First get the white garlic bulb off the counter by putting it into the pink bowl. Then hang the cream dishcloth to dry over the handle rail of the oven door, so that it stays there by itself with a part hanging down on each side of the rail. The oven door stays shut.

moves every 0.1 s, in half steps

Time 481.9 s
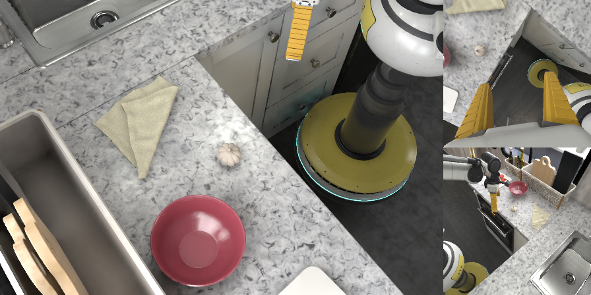C562 R545696418500600500514500599111e628593480

hold
R496506494499496502500
R491514485499488504496
R482522475498480506500
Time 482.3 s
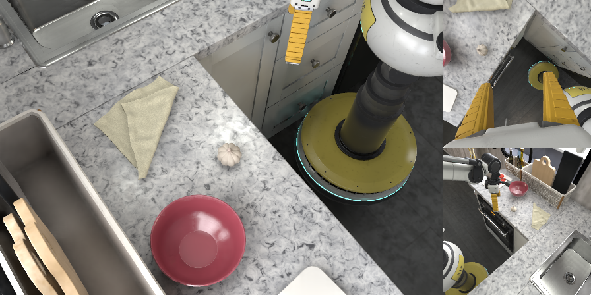C562 R544698416498600499508501600107e626593479

R474530468496472509500
R470538462496468511500
R469540459497466512495
R468540457497466514500
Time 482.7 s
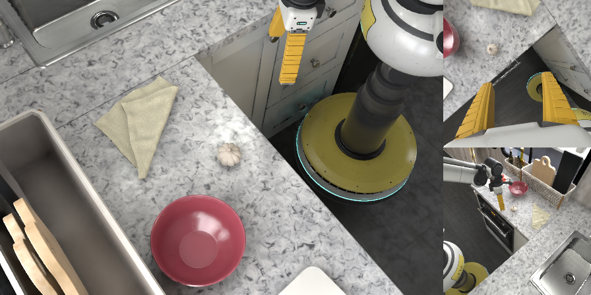C562 R538705409492600496488503599102e620595473

R468538457495466513497
R469540459496464511500
R469540459496464511497
R468540457495466513500
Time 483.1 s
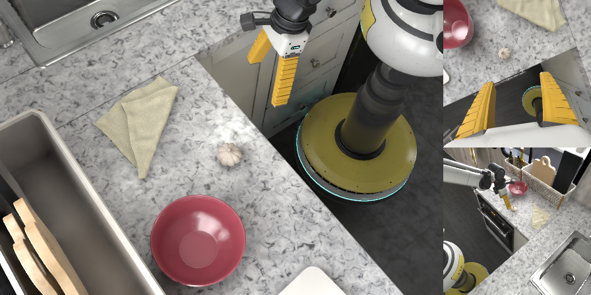C562 R531715399484598490459503591096e614598467

R470540458495466513497
R468544457496466511500
R466552456496466511500
R466560456496468511500
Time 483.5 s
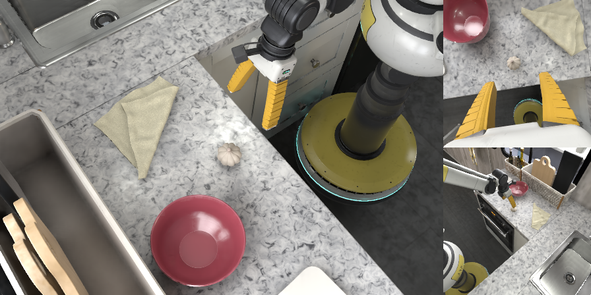C562 R523725390480596482437501578094e605604460

R471564460496474509500
R476558469497482507500
R485542483499494504497
R494526493500498500497
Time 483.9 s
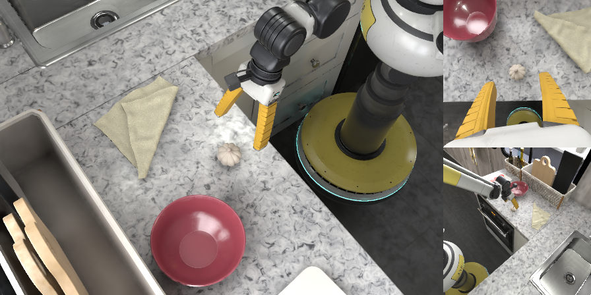C562 R519737384478595478429500571094e597611453

R498512499
hold
R500500500
hold
hold
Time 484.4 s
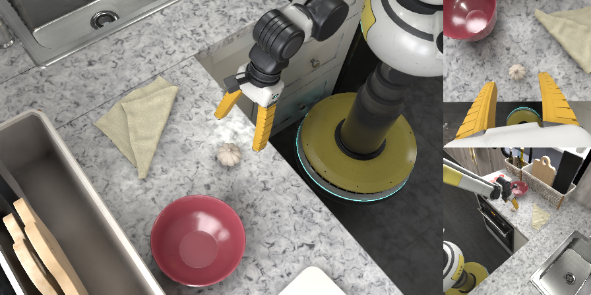C562 R519738384478595478429500570091e596612452

hold
hold
R493522495
R487546488
R481566482
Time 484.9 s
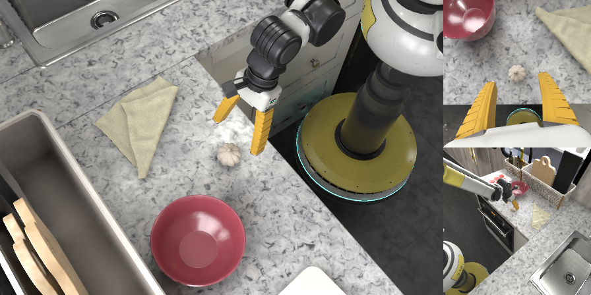C562 R518742383478595478429500570091e594615450

R481572482
R486560486
R491540490
R495520496
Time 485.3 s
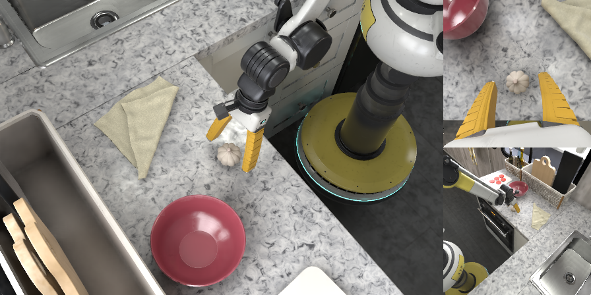C562 R514755380478595478429500570091e587624444

hold
R500500500
R502500501500500500460
R500500500500500500460
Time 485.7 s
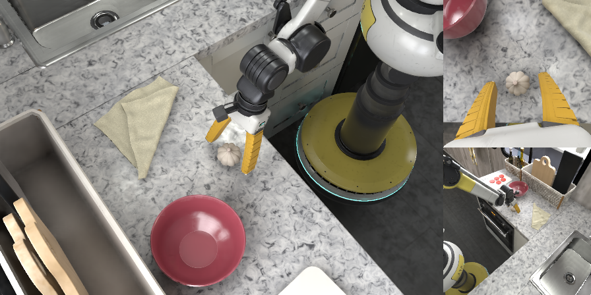C562 R514756379478595478429500570091e587625443

R500500500500500500460
hold
hold
R500500500500500500460
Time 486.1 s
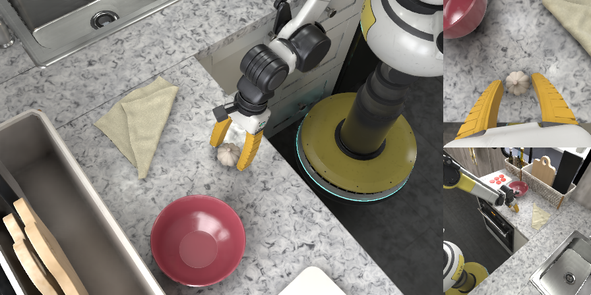C562 R514756379478595478429500570054e587625443

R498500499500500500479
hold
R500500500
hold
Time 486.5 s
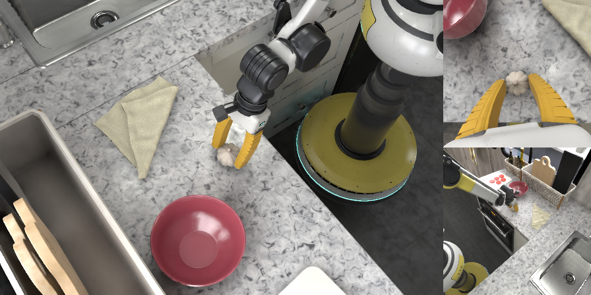C562 R514756379478595478429500570051e587625443

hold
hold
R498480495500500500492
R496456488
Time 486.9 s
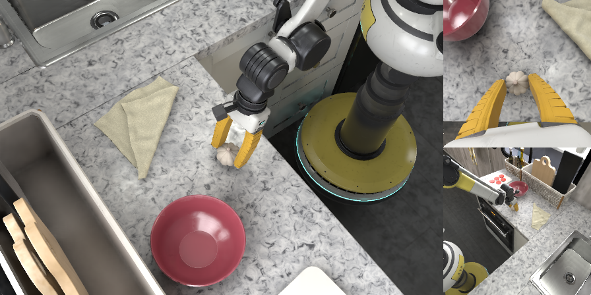C562 R514753379479595479429500570050e587624444

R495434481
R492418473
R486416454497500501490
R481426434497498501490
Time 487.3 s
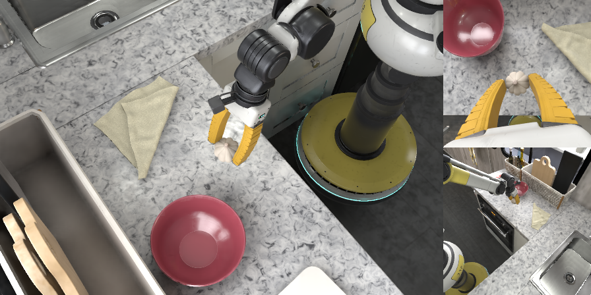C562 R512736371479595478429500570052e592618446

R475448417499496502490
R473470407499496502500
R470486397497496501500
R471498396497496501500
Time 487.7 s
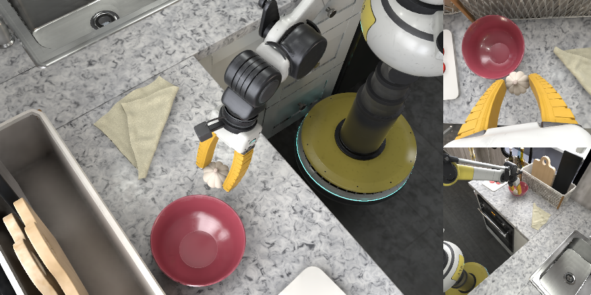C562 R506730351480595478427500568052e590625439

R469504395497494501500
R471506400
R474514405497496501500
R477524417
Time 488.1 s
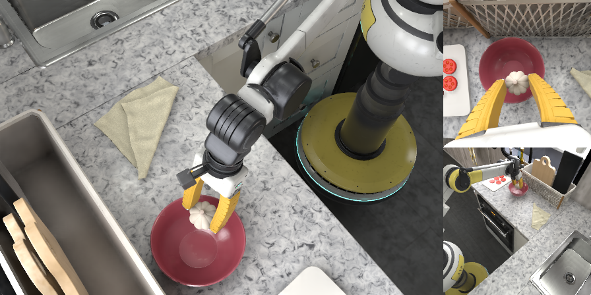C562 R500732330481596478424500566051e585644427

R484528444497498503500
R490526466
R496514483
hold
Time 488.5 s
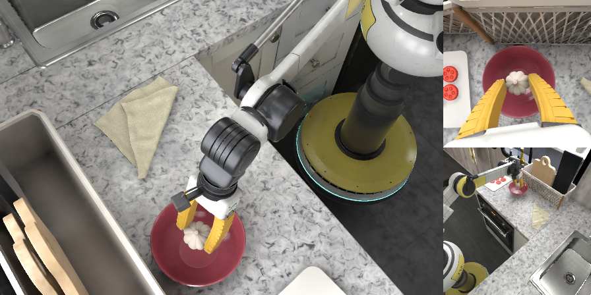C562 R498736324480595477424500565051e583657422

R500502500
hold
hold
hold
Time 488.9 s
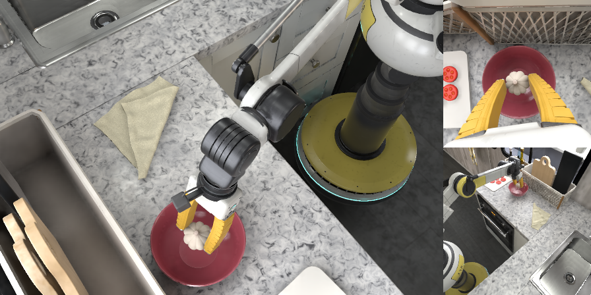C562 R498736324480595476424500565051e583657422

R500520500
R500544500
R500562500
R500568500
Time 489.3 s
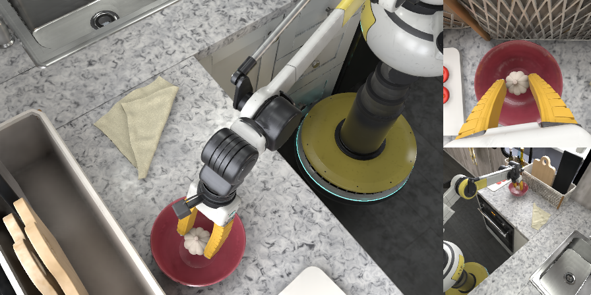C562 R498746324480595476424500565051e582660422

R500558500
R500540500
R502520501
hold
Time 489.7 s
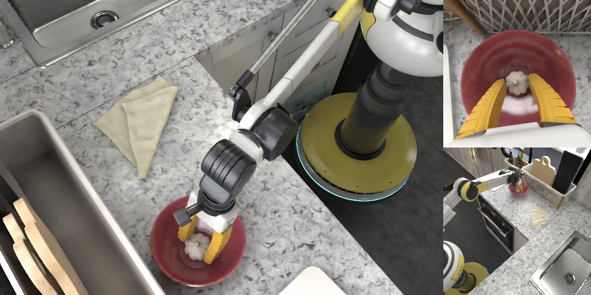C562 R498754324480595476424500565051e581666421

hold
hold
R500500500500500500520
hold
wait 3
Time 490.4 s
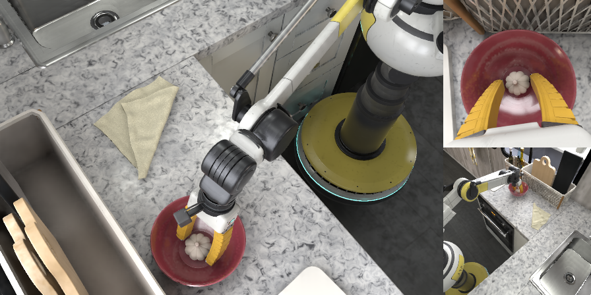C562 R498754324480595476424500565068e581666421

hold
hold
hold
R504480506
R508456512
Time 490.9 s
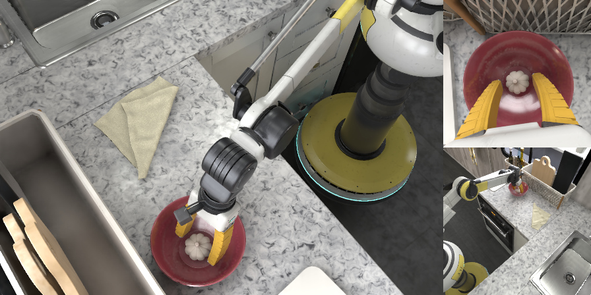C562 R499751324480595476424500565068e582664421

R514430519
R516418524500500500497
R511420543503494499500
R500430565505490498494
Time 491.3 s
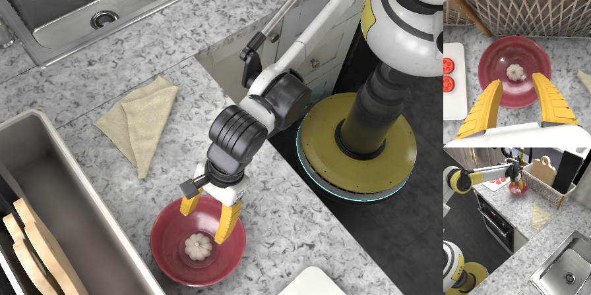C562 R501735332481595477422499563068e585647426

R484458586508484497500
R472488596508480497490
R468504599510478497500
R466508601510476497495
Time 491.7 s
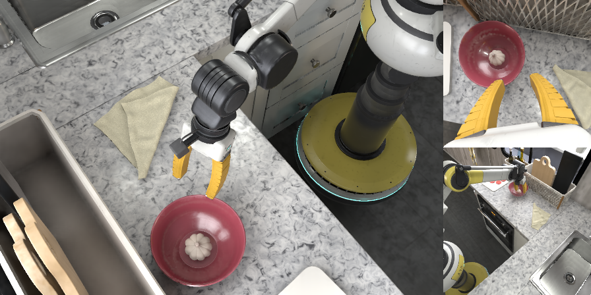C562 R496732352485597480414497551055e583636435

R466508601510476496500
R466508601510478496496
R466510601510478496500
R467508599510478497495
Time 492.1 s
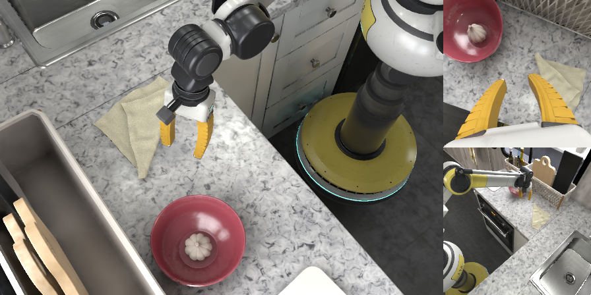C562 R490733371490598483407497537051e579633444

R465508602512478498500
R468508601512478496496
R467508599510478496500
R465508602510478497496
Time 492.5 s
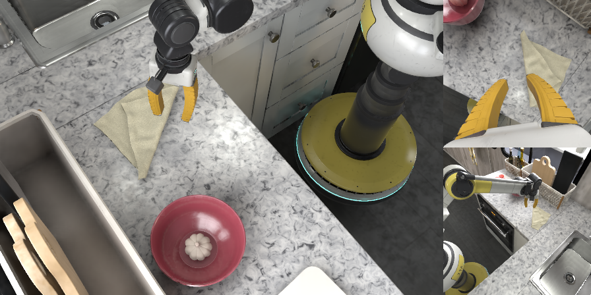C562 R481735396495599489402497518041e574632452

R466510601510478497500
R469514598510478497496
R470526596510478497500
R470538589510478497500
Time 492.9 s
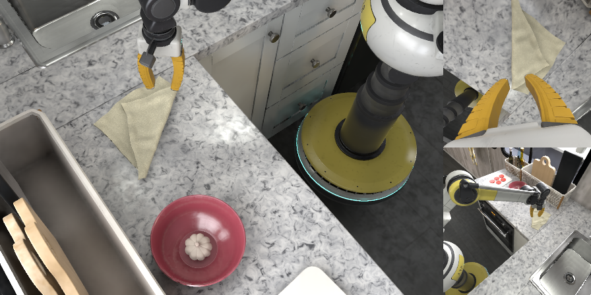C562 R476738415498600494400498504037e570633459

R476550575510482497500
R482558560510486497500
R489548537507490499500
R494532521
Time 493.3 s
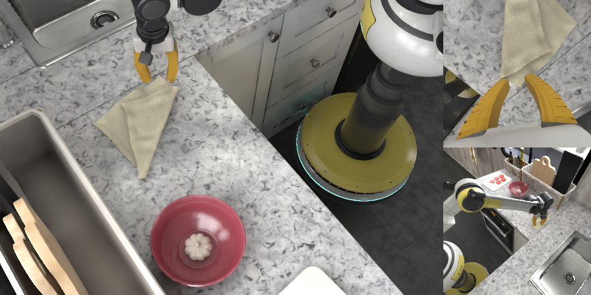C562 R471750428500600500400500492037e564639462

R498516510502498501500
R499506504
hold
R500500500
hold
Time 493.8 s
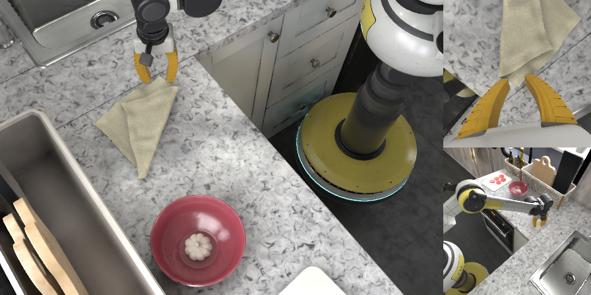C562 R471751429500600500400500491037e563641462

hold
R500504500
R500508500
R500510500
R498512499
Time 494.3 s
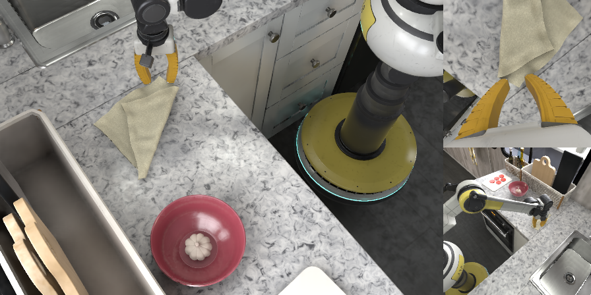C562 R471753429500600500400500491037e563641462

R498512499
R499512502
R499510502
R500510500
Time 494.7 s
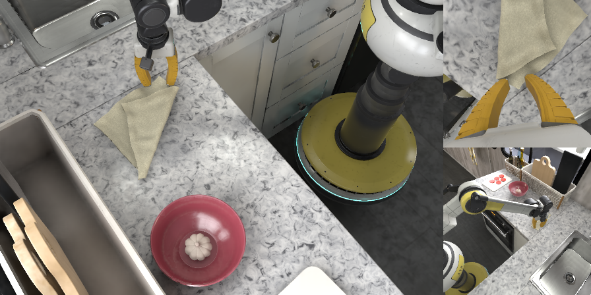C562 R471755429500600500400500491037e562643462

R500512500
R500512500
R500512500
R500512500
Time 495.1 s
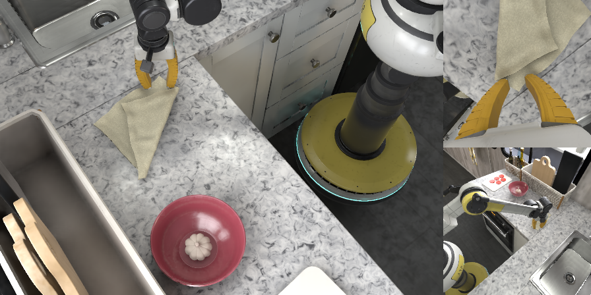C562 R471758429500600500400500491037e562644462

R500512500
R500512500500500500497
R500500500
hold
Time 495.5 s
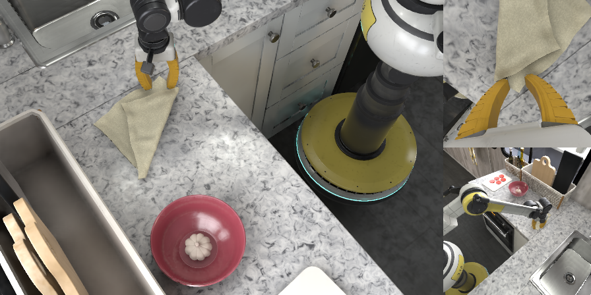C562 R471759429500600500400500491037e561645462

R500502500500500500496
R500502500500500500508
hold
hold
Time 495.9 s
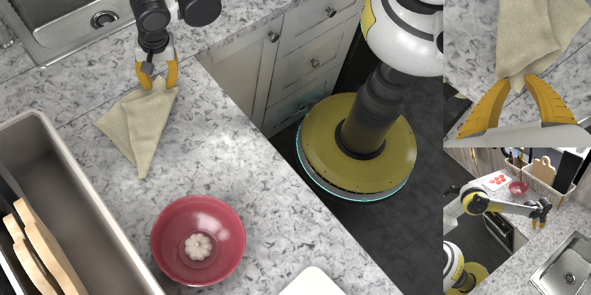C562 R471759429500600500400500491034e561645462

R500502500
R500504500500500500490
R500504500500500500490
R500504500500500500490
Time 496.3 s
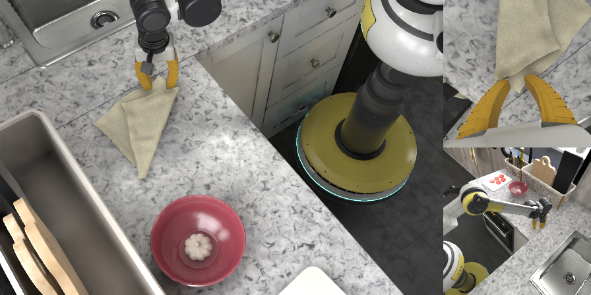C562 R471759429500600500400500491035e561645462

hold
R500504500500500500490
R500502500500500500490
R498502499500500500490
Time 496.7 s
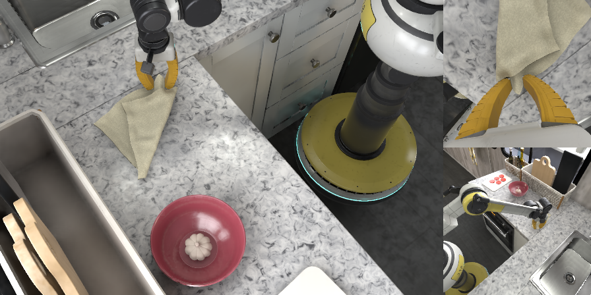C562 R471759429500600500400500491025e561645462

R498504499500500500490
R500502500500500500491
R500502500500500500491
R500502500500500500491
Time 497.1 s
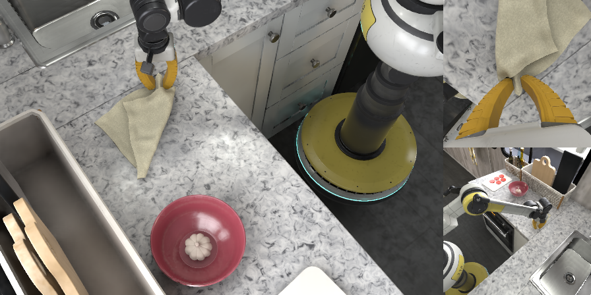C562 R471759429500600500400500491017e561645462

hold
R500502500500500500495
R500502500500500500495
hold
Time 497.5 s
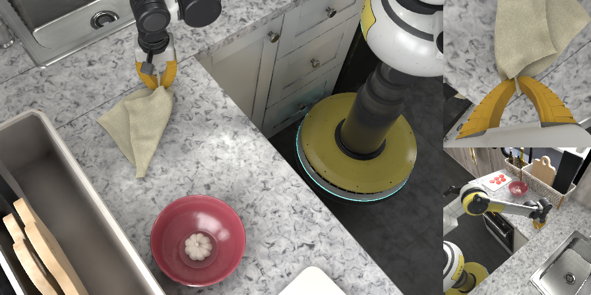C562 R471759429500600500400500491004e561645462

R500500500
hold
R500500500500500500490
hold
hold
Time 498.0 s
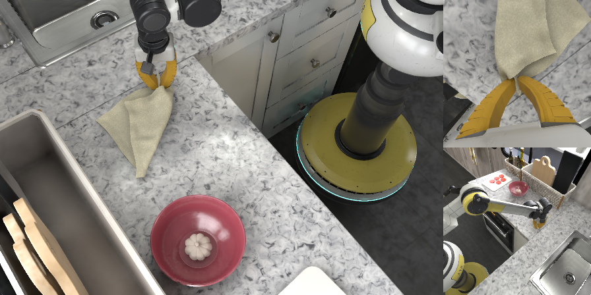C562 R471759429500600500400500491003e561645462

R500502500
hold
hold
hold
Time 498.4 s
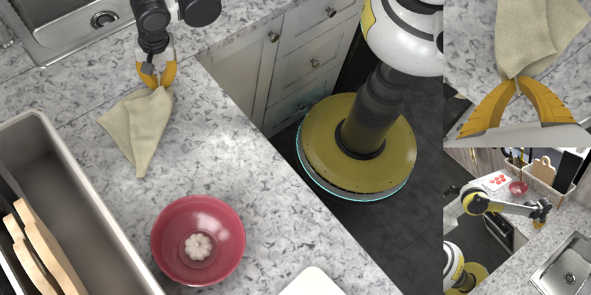C562 R471759429500600500400500491003e561645462

hold
hold
hold
hold
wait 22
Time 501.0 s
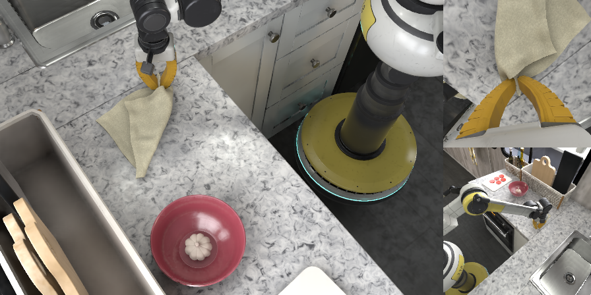C562 R471759429500600500400500491003e561645462

hold
hold
hold
hold
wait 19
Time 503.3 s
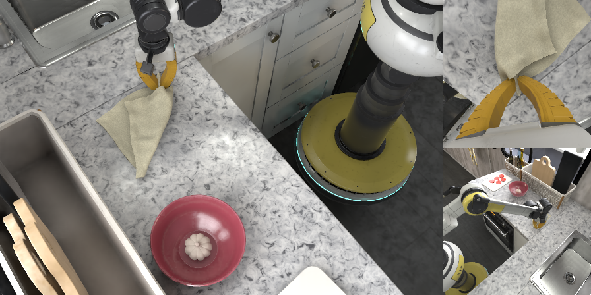C562 R471759429500600500400500491003e561645462

hold
hold
hold
hold
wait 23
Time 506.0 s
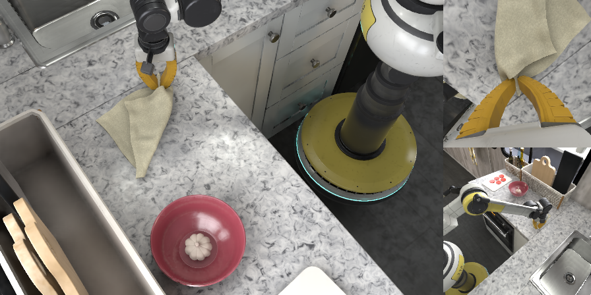C562 R471759429500600500400500491003e561645462

hold
hold
hold
hold
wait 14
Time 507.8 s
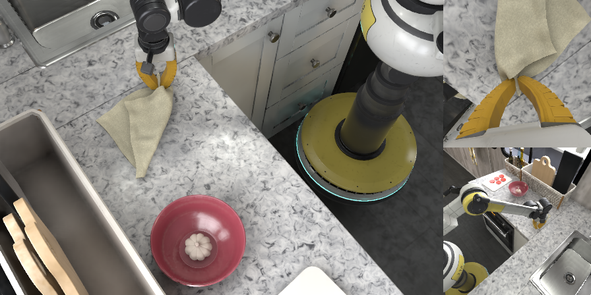C562 R471759429500600500400500491003e561645462

hold
hold
hold
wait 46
R504480495500504500500
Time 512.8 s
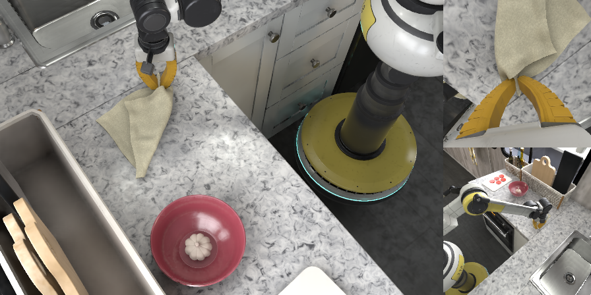C562 R471759429500600500400500491002e561645462

R509454489497508501500
R516428483495510502500
R519410480494514504500
R522400479492516503500
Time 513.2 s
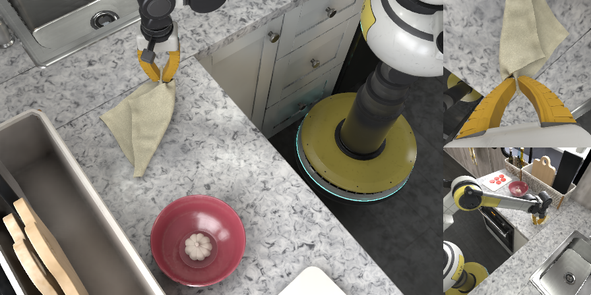C562 R474745426498600497400498499002e567635462

R522398477492518503500
R525396476492518503500
R528396474492518503500
R536400474490520503500
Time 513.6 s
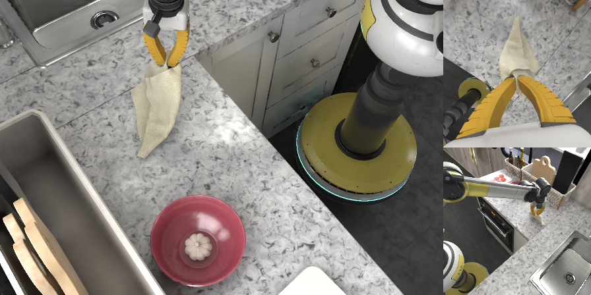C562 R478725421495600493401496510002e578621464

R545408469490522504500
R561418466490522504500
R574430465490524504500
R585448465488526504500
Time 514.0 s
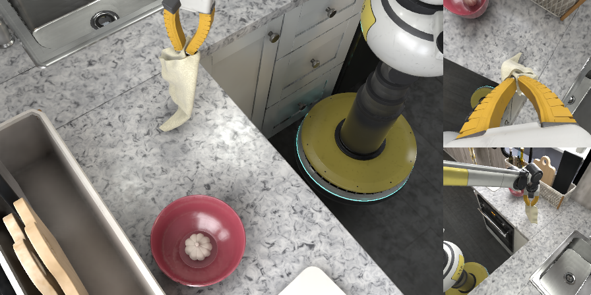C562 R492705414490598486404494529002e593608467

R592464464488526504500
R599480464490524504500
R603492464490522504500
R606500467490522504500
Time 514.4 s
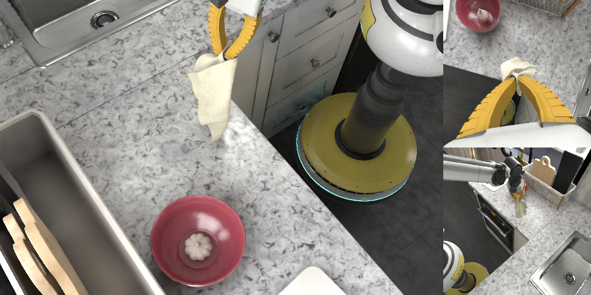C562 R513700406483597481412493546002e611598472

R603504468490522503500
R604508467488522502500
R604508467488522502500
R603508470490520503500
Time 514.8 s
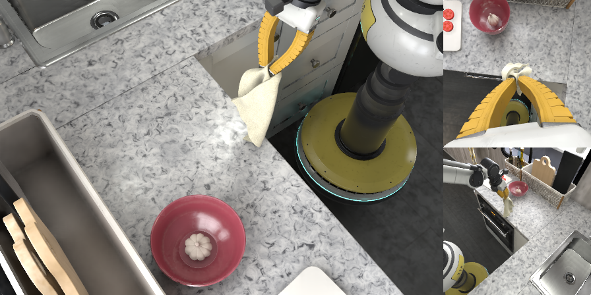C562 R535701399476594477421495561002e626593477

R603508468490520503500
R606508467490522503500
R603508468490522503500
R596506472491520501500
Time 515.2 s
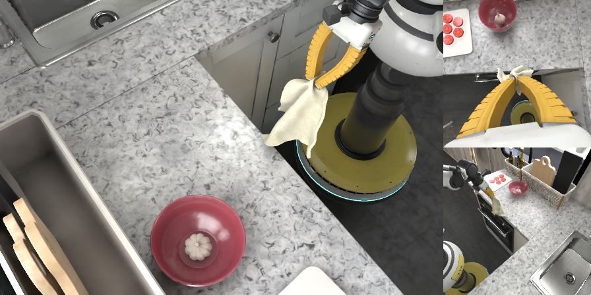C562 R558703392469592475432496573002e636592483

R584506474491516501500
R563504478494512500500
R540504486496508500500
R520502493496504499500
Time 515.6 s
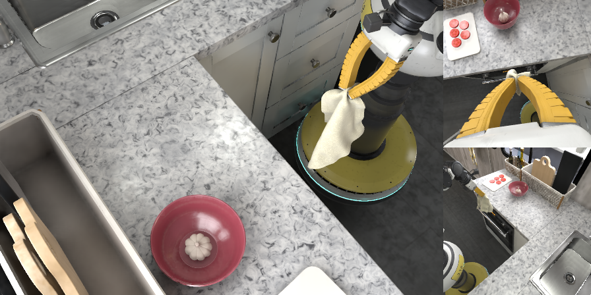C562 R571703388465590474439499579002e639591486

R508500497
R503500499
hold
hold
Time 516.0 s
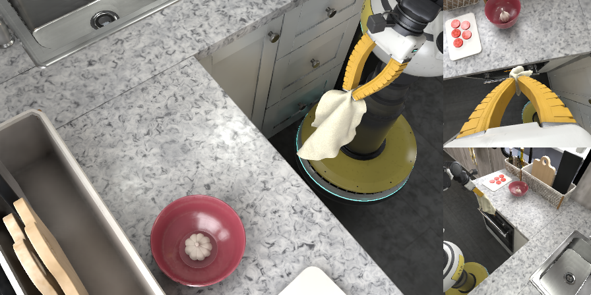C562 R573704387465590474440500580002e639591486

hold
R500500500500502500500
hold
hold
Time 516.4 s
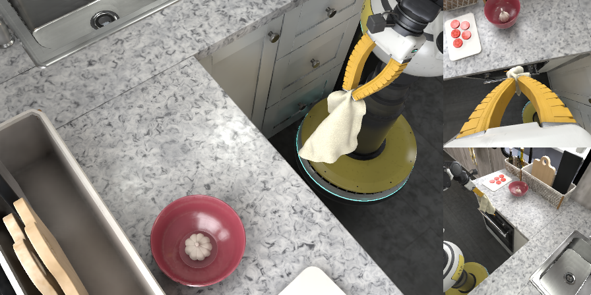C562 R573704387465590474440500580002e639591486

hold
hold
hold
hold
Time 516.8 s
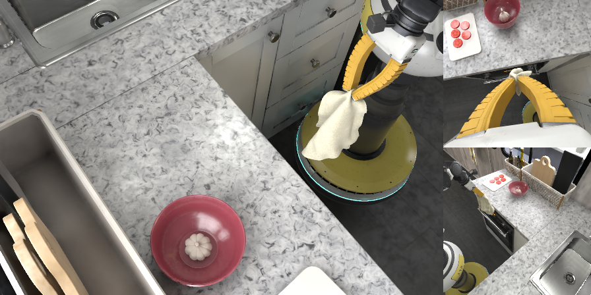C562 R573704387465590474440500580002e639591486

hold
hold
hold
hold
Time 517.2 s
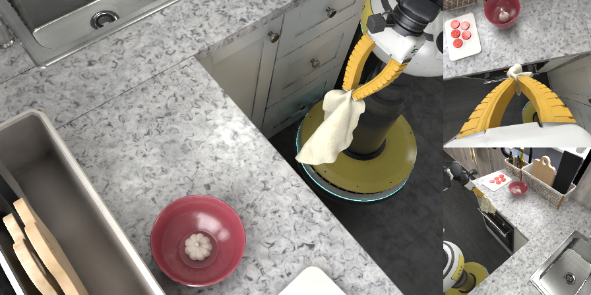C562 R573704387465590474440500580002e639591486

hold
R500502500
R500510500e500512500
R500522500e501524503
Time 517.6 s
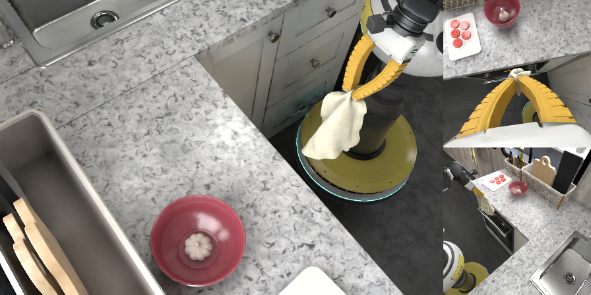C562 R573705387465590474440500580002e639592486

R500534500e501536503
R500542500e500540500
R500550500e498542495
R500552500e497542492
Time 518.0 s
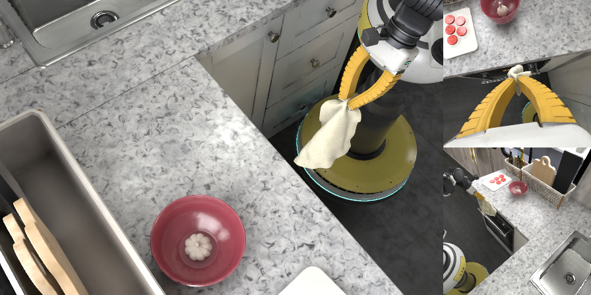C562 R573712387465590474440500580002e639600485

R500546500e499542497
R499542502e500542500
R499538502e501540503
R500540500e500540500
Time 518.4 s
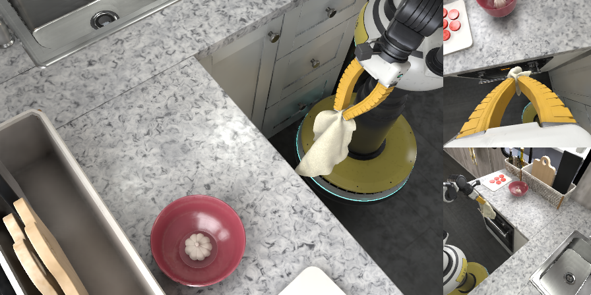C562 R573723388465590474440500580002e638609485

R500542500e500542500
R500540500e501542503
R500540500e502542501
R502542501e500542500
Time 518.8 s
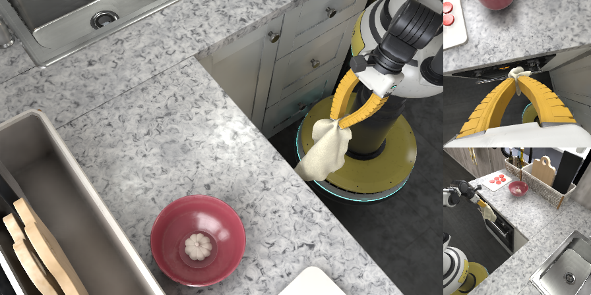C562 R573732388465590474440500580002e638618485

R500544500e500544500
R500540500e502542501
R500542500e500542500
R500540500e502542501
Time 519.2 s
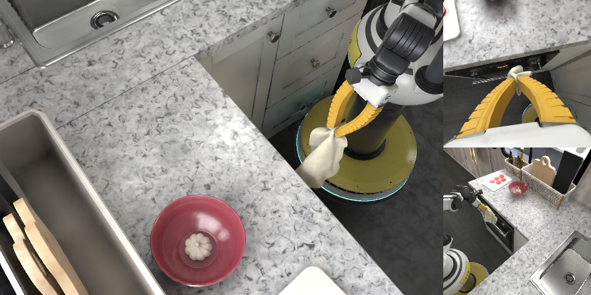C562 R573741388465590474440500580002e638627485

R500540500e500542500
R500542500e500542500
R500542500e500542500
R500536500e502542505
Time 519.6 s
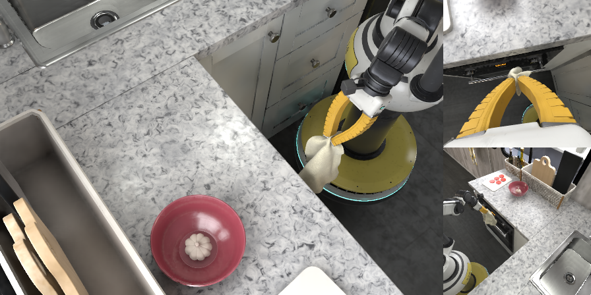C562 R573749387465590474440500580002e638637485

R500524500e504536510
R500512500e504522506
hold
hold
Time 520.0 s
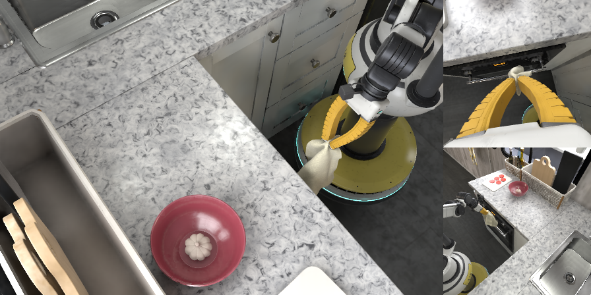C562 R573753388465590474440500580002e639642487

hold
hold
hold
hold
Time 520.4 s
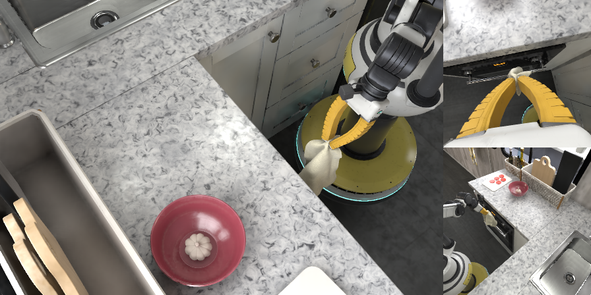C562 R573754388465590474440500580002e639641486

hold
hold
hold
hold
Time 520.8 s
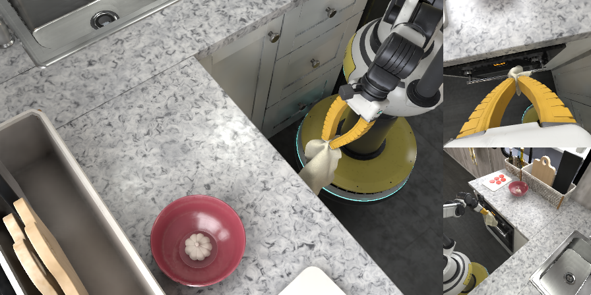C562 R573754387465590474440500580002e639641486

hold
hold
hold
hold
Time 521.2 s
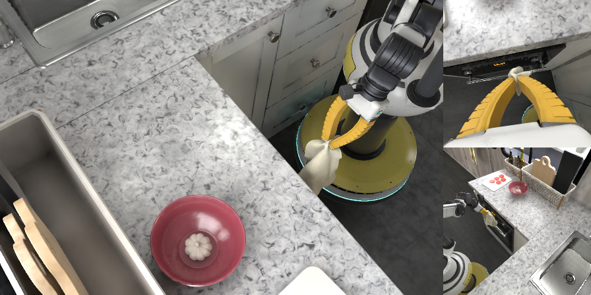C562 R573754387465590474440500580002e639641486

hold
hold
R472504474
R443510444
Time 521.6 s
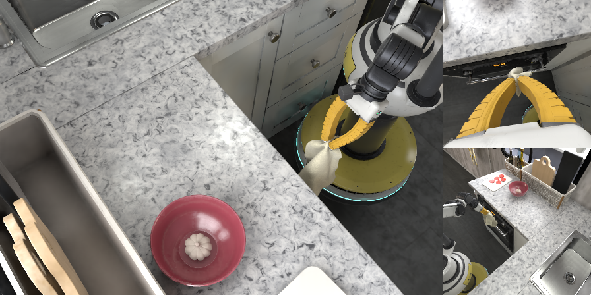C562 R571754386465590474440500580002e638642484

R427518430
R435528437
R463560459
R490596477
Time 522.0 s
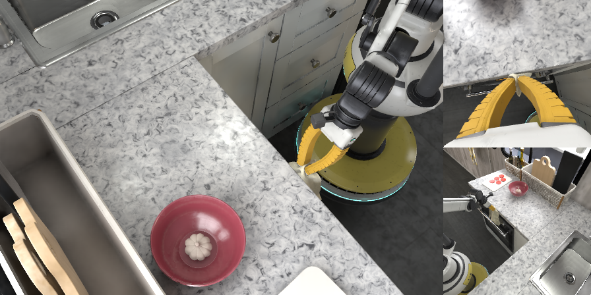C562 R558762373465590474440500580002e627646466

R502608486
R498612484
R498612484
R506604490
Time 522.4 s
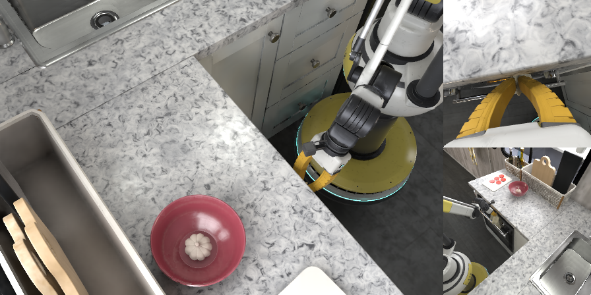C562 R558785370464590473440500580002e617654449

R506566496
R503520499
hold
hold
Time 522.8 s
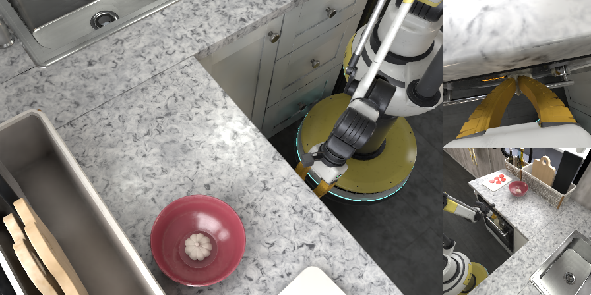C562 R559794369465590474440500580002e614659443

hold
hold
hold
hold
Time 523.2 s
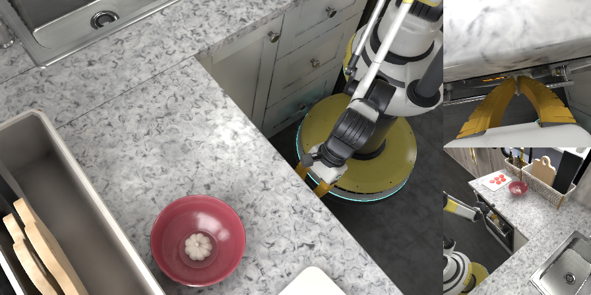C562 R559794369465590474440500580002e614659443

hold
hold
R511508509507502499500
R524516521514504497500
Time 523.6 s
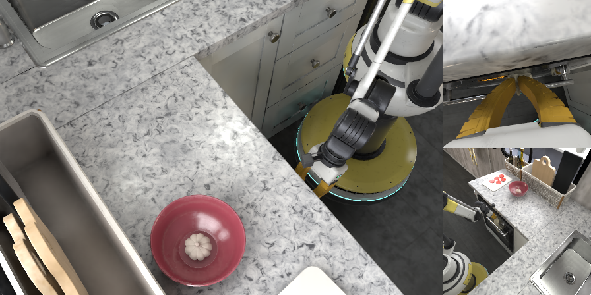C562 R560794370465591476441499580002e614659442

R537522530521504496500
R548528537527506496500
R553538541532508496500
R551544540533508494500
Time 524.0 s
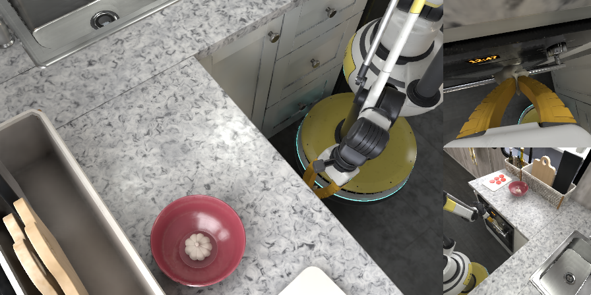C562 R568799376467594491443488581002e617661438

R542554534531506493500
R533562526527504492500
R522566515523504492500
R513566512519504495500
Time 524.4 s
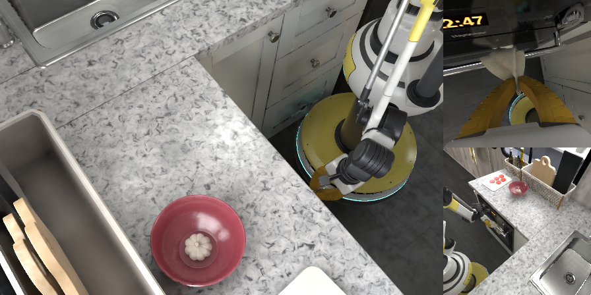C562 R576813383471595513445473579002e616671427

R507564505515502495500
R502564501513502494500
R499562502511502494500
R500564500510500496500
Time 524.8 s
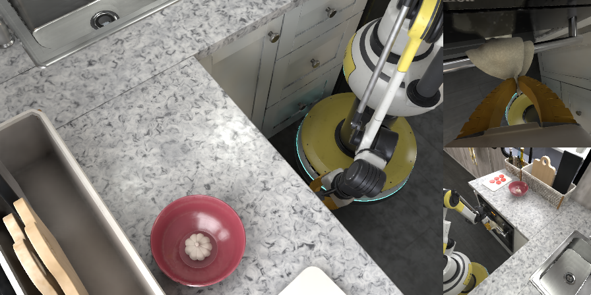C562 R577827384475594522445467577002e612683417

R500562500510500496500
R500556500510500496500
R500544500508500497500
R502530501505500498500
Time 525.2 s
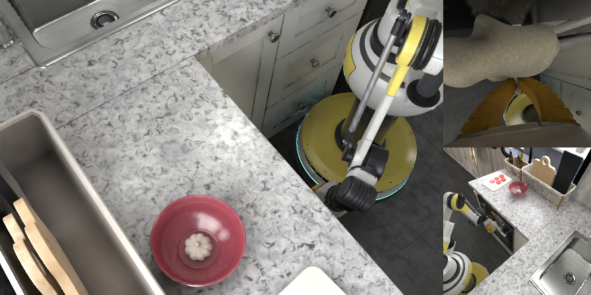C562 R577839384477593529444463574002e610695411

R502516501
hold
hold
hold
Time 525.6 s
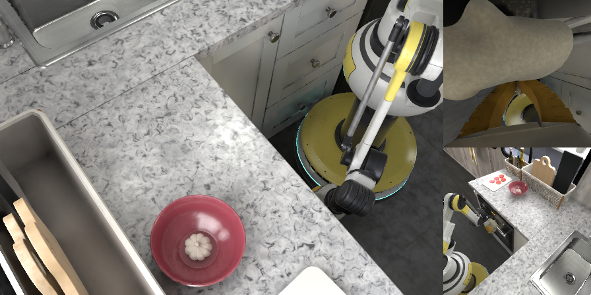C562 R577841384477593530444463574002e610698410

hold
hold
hold
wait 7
R500500500500502500540
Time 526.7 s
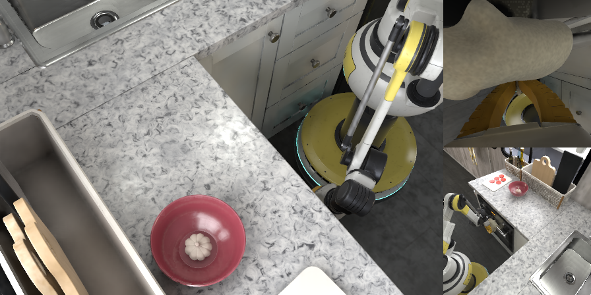C562 R577841384478593530444463574002e610698410

R499500502500502500540
R499500502500500500540
R500500500500500500540
R501500498500500500540
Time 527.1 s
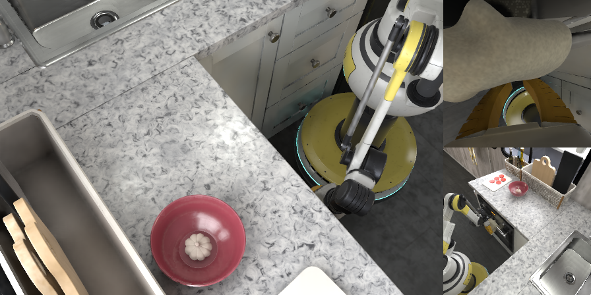C562 R577841384478593530445463574038e610697410

R500500500500500500540
R500500500500500500540
R500500500500500500540
R500500500500500500520
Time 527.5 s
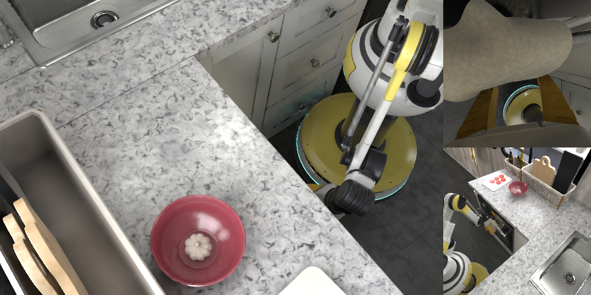C562 R577841384478593530445463574090e610698410

hold
hold
R510494506504500495500
R522488515508500490500
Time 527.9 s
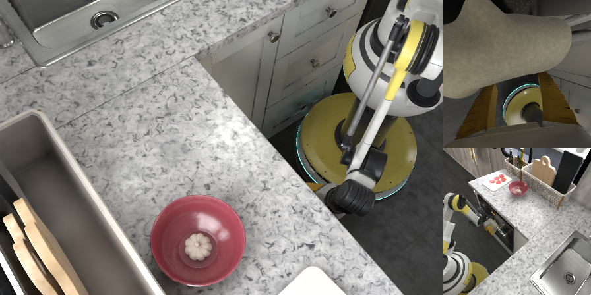C562 R579840385480593532444462574090e610697410

R531472523508500486500
R536454528507500483504
R530432523499500487500
R517414511490502492506
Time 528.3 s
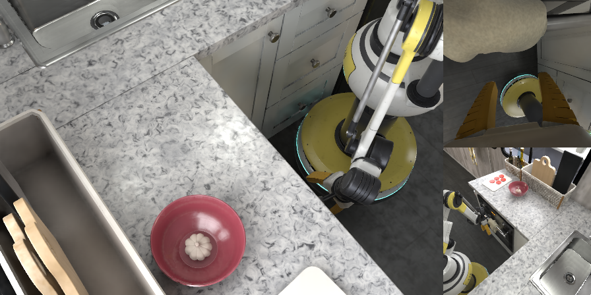C562 R585828390489594533440467573090e611688415

R509408506487502495500
R505406504484502496505
R505416504484502496500
R505424504486502497500
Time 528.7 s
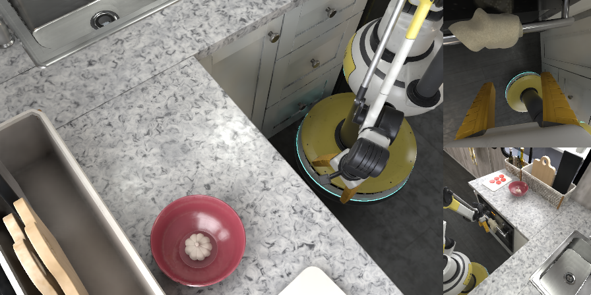C562 R586809391492597523440477577099e615669429

R502444501490500498500
R501460498494500500500
R500480500
R500494500
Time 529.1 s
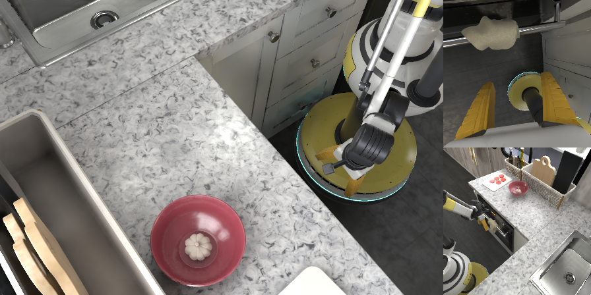C562 R587802391493598519440481578099e618661437

hold
hold
hold
hold
hold
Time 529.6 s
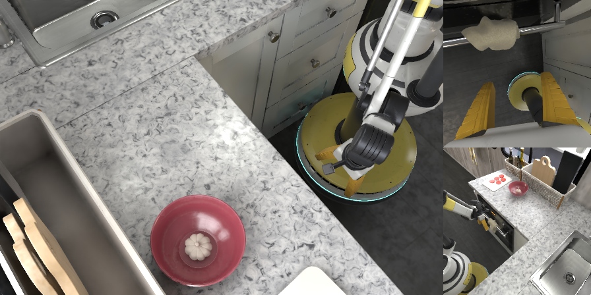C562 R587802391493598519440480578099e618661437

R500500500498500499500
hold
hold
hold
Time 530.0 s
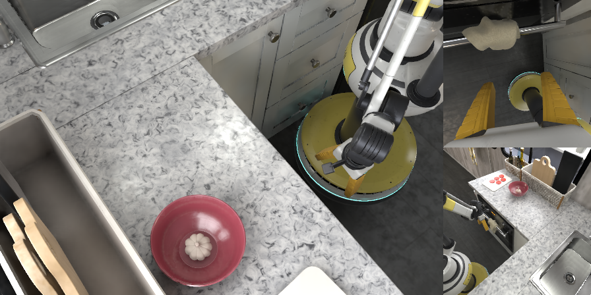C562 R587802391493598518440481578099e618661438

hold
hold
hold
hold
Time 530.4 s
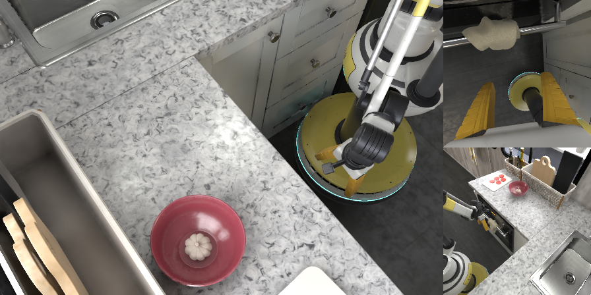C562 R587802391493598518440481578099e618661438

hold
hold
hold
hold
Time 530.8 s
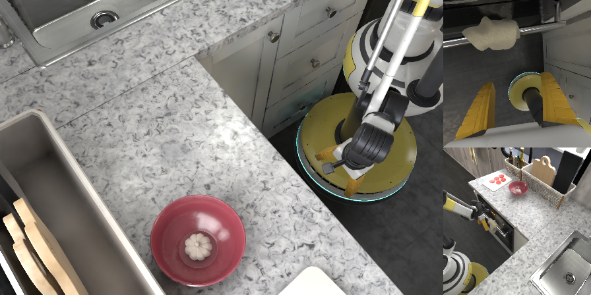C562 R587802391493598518440481578099e618661438

done
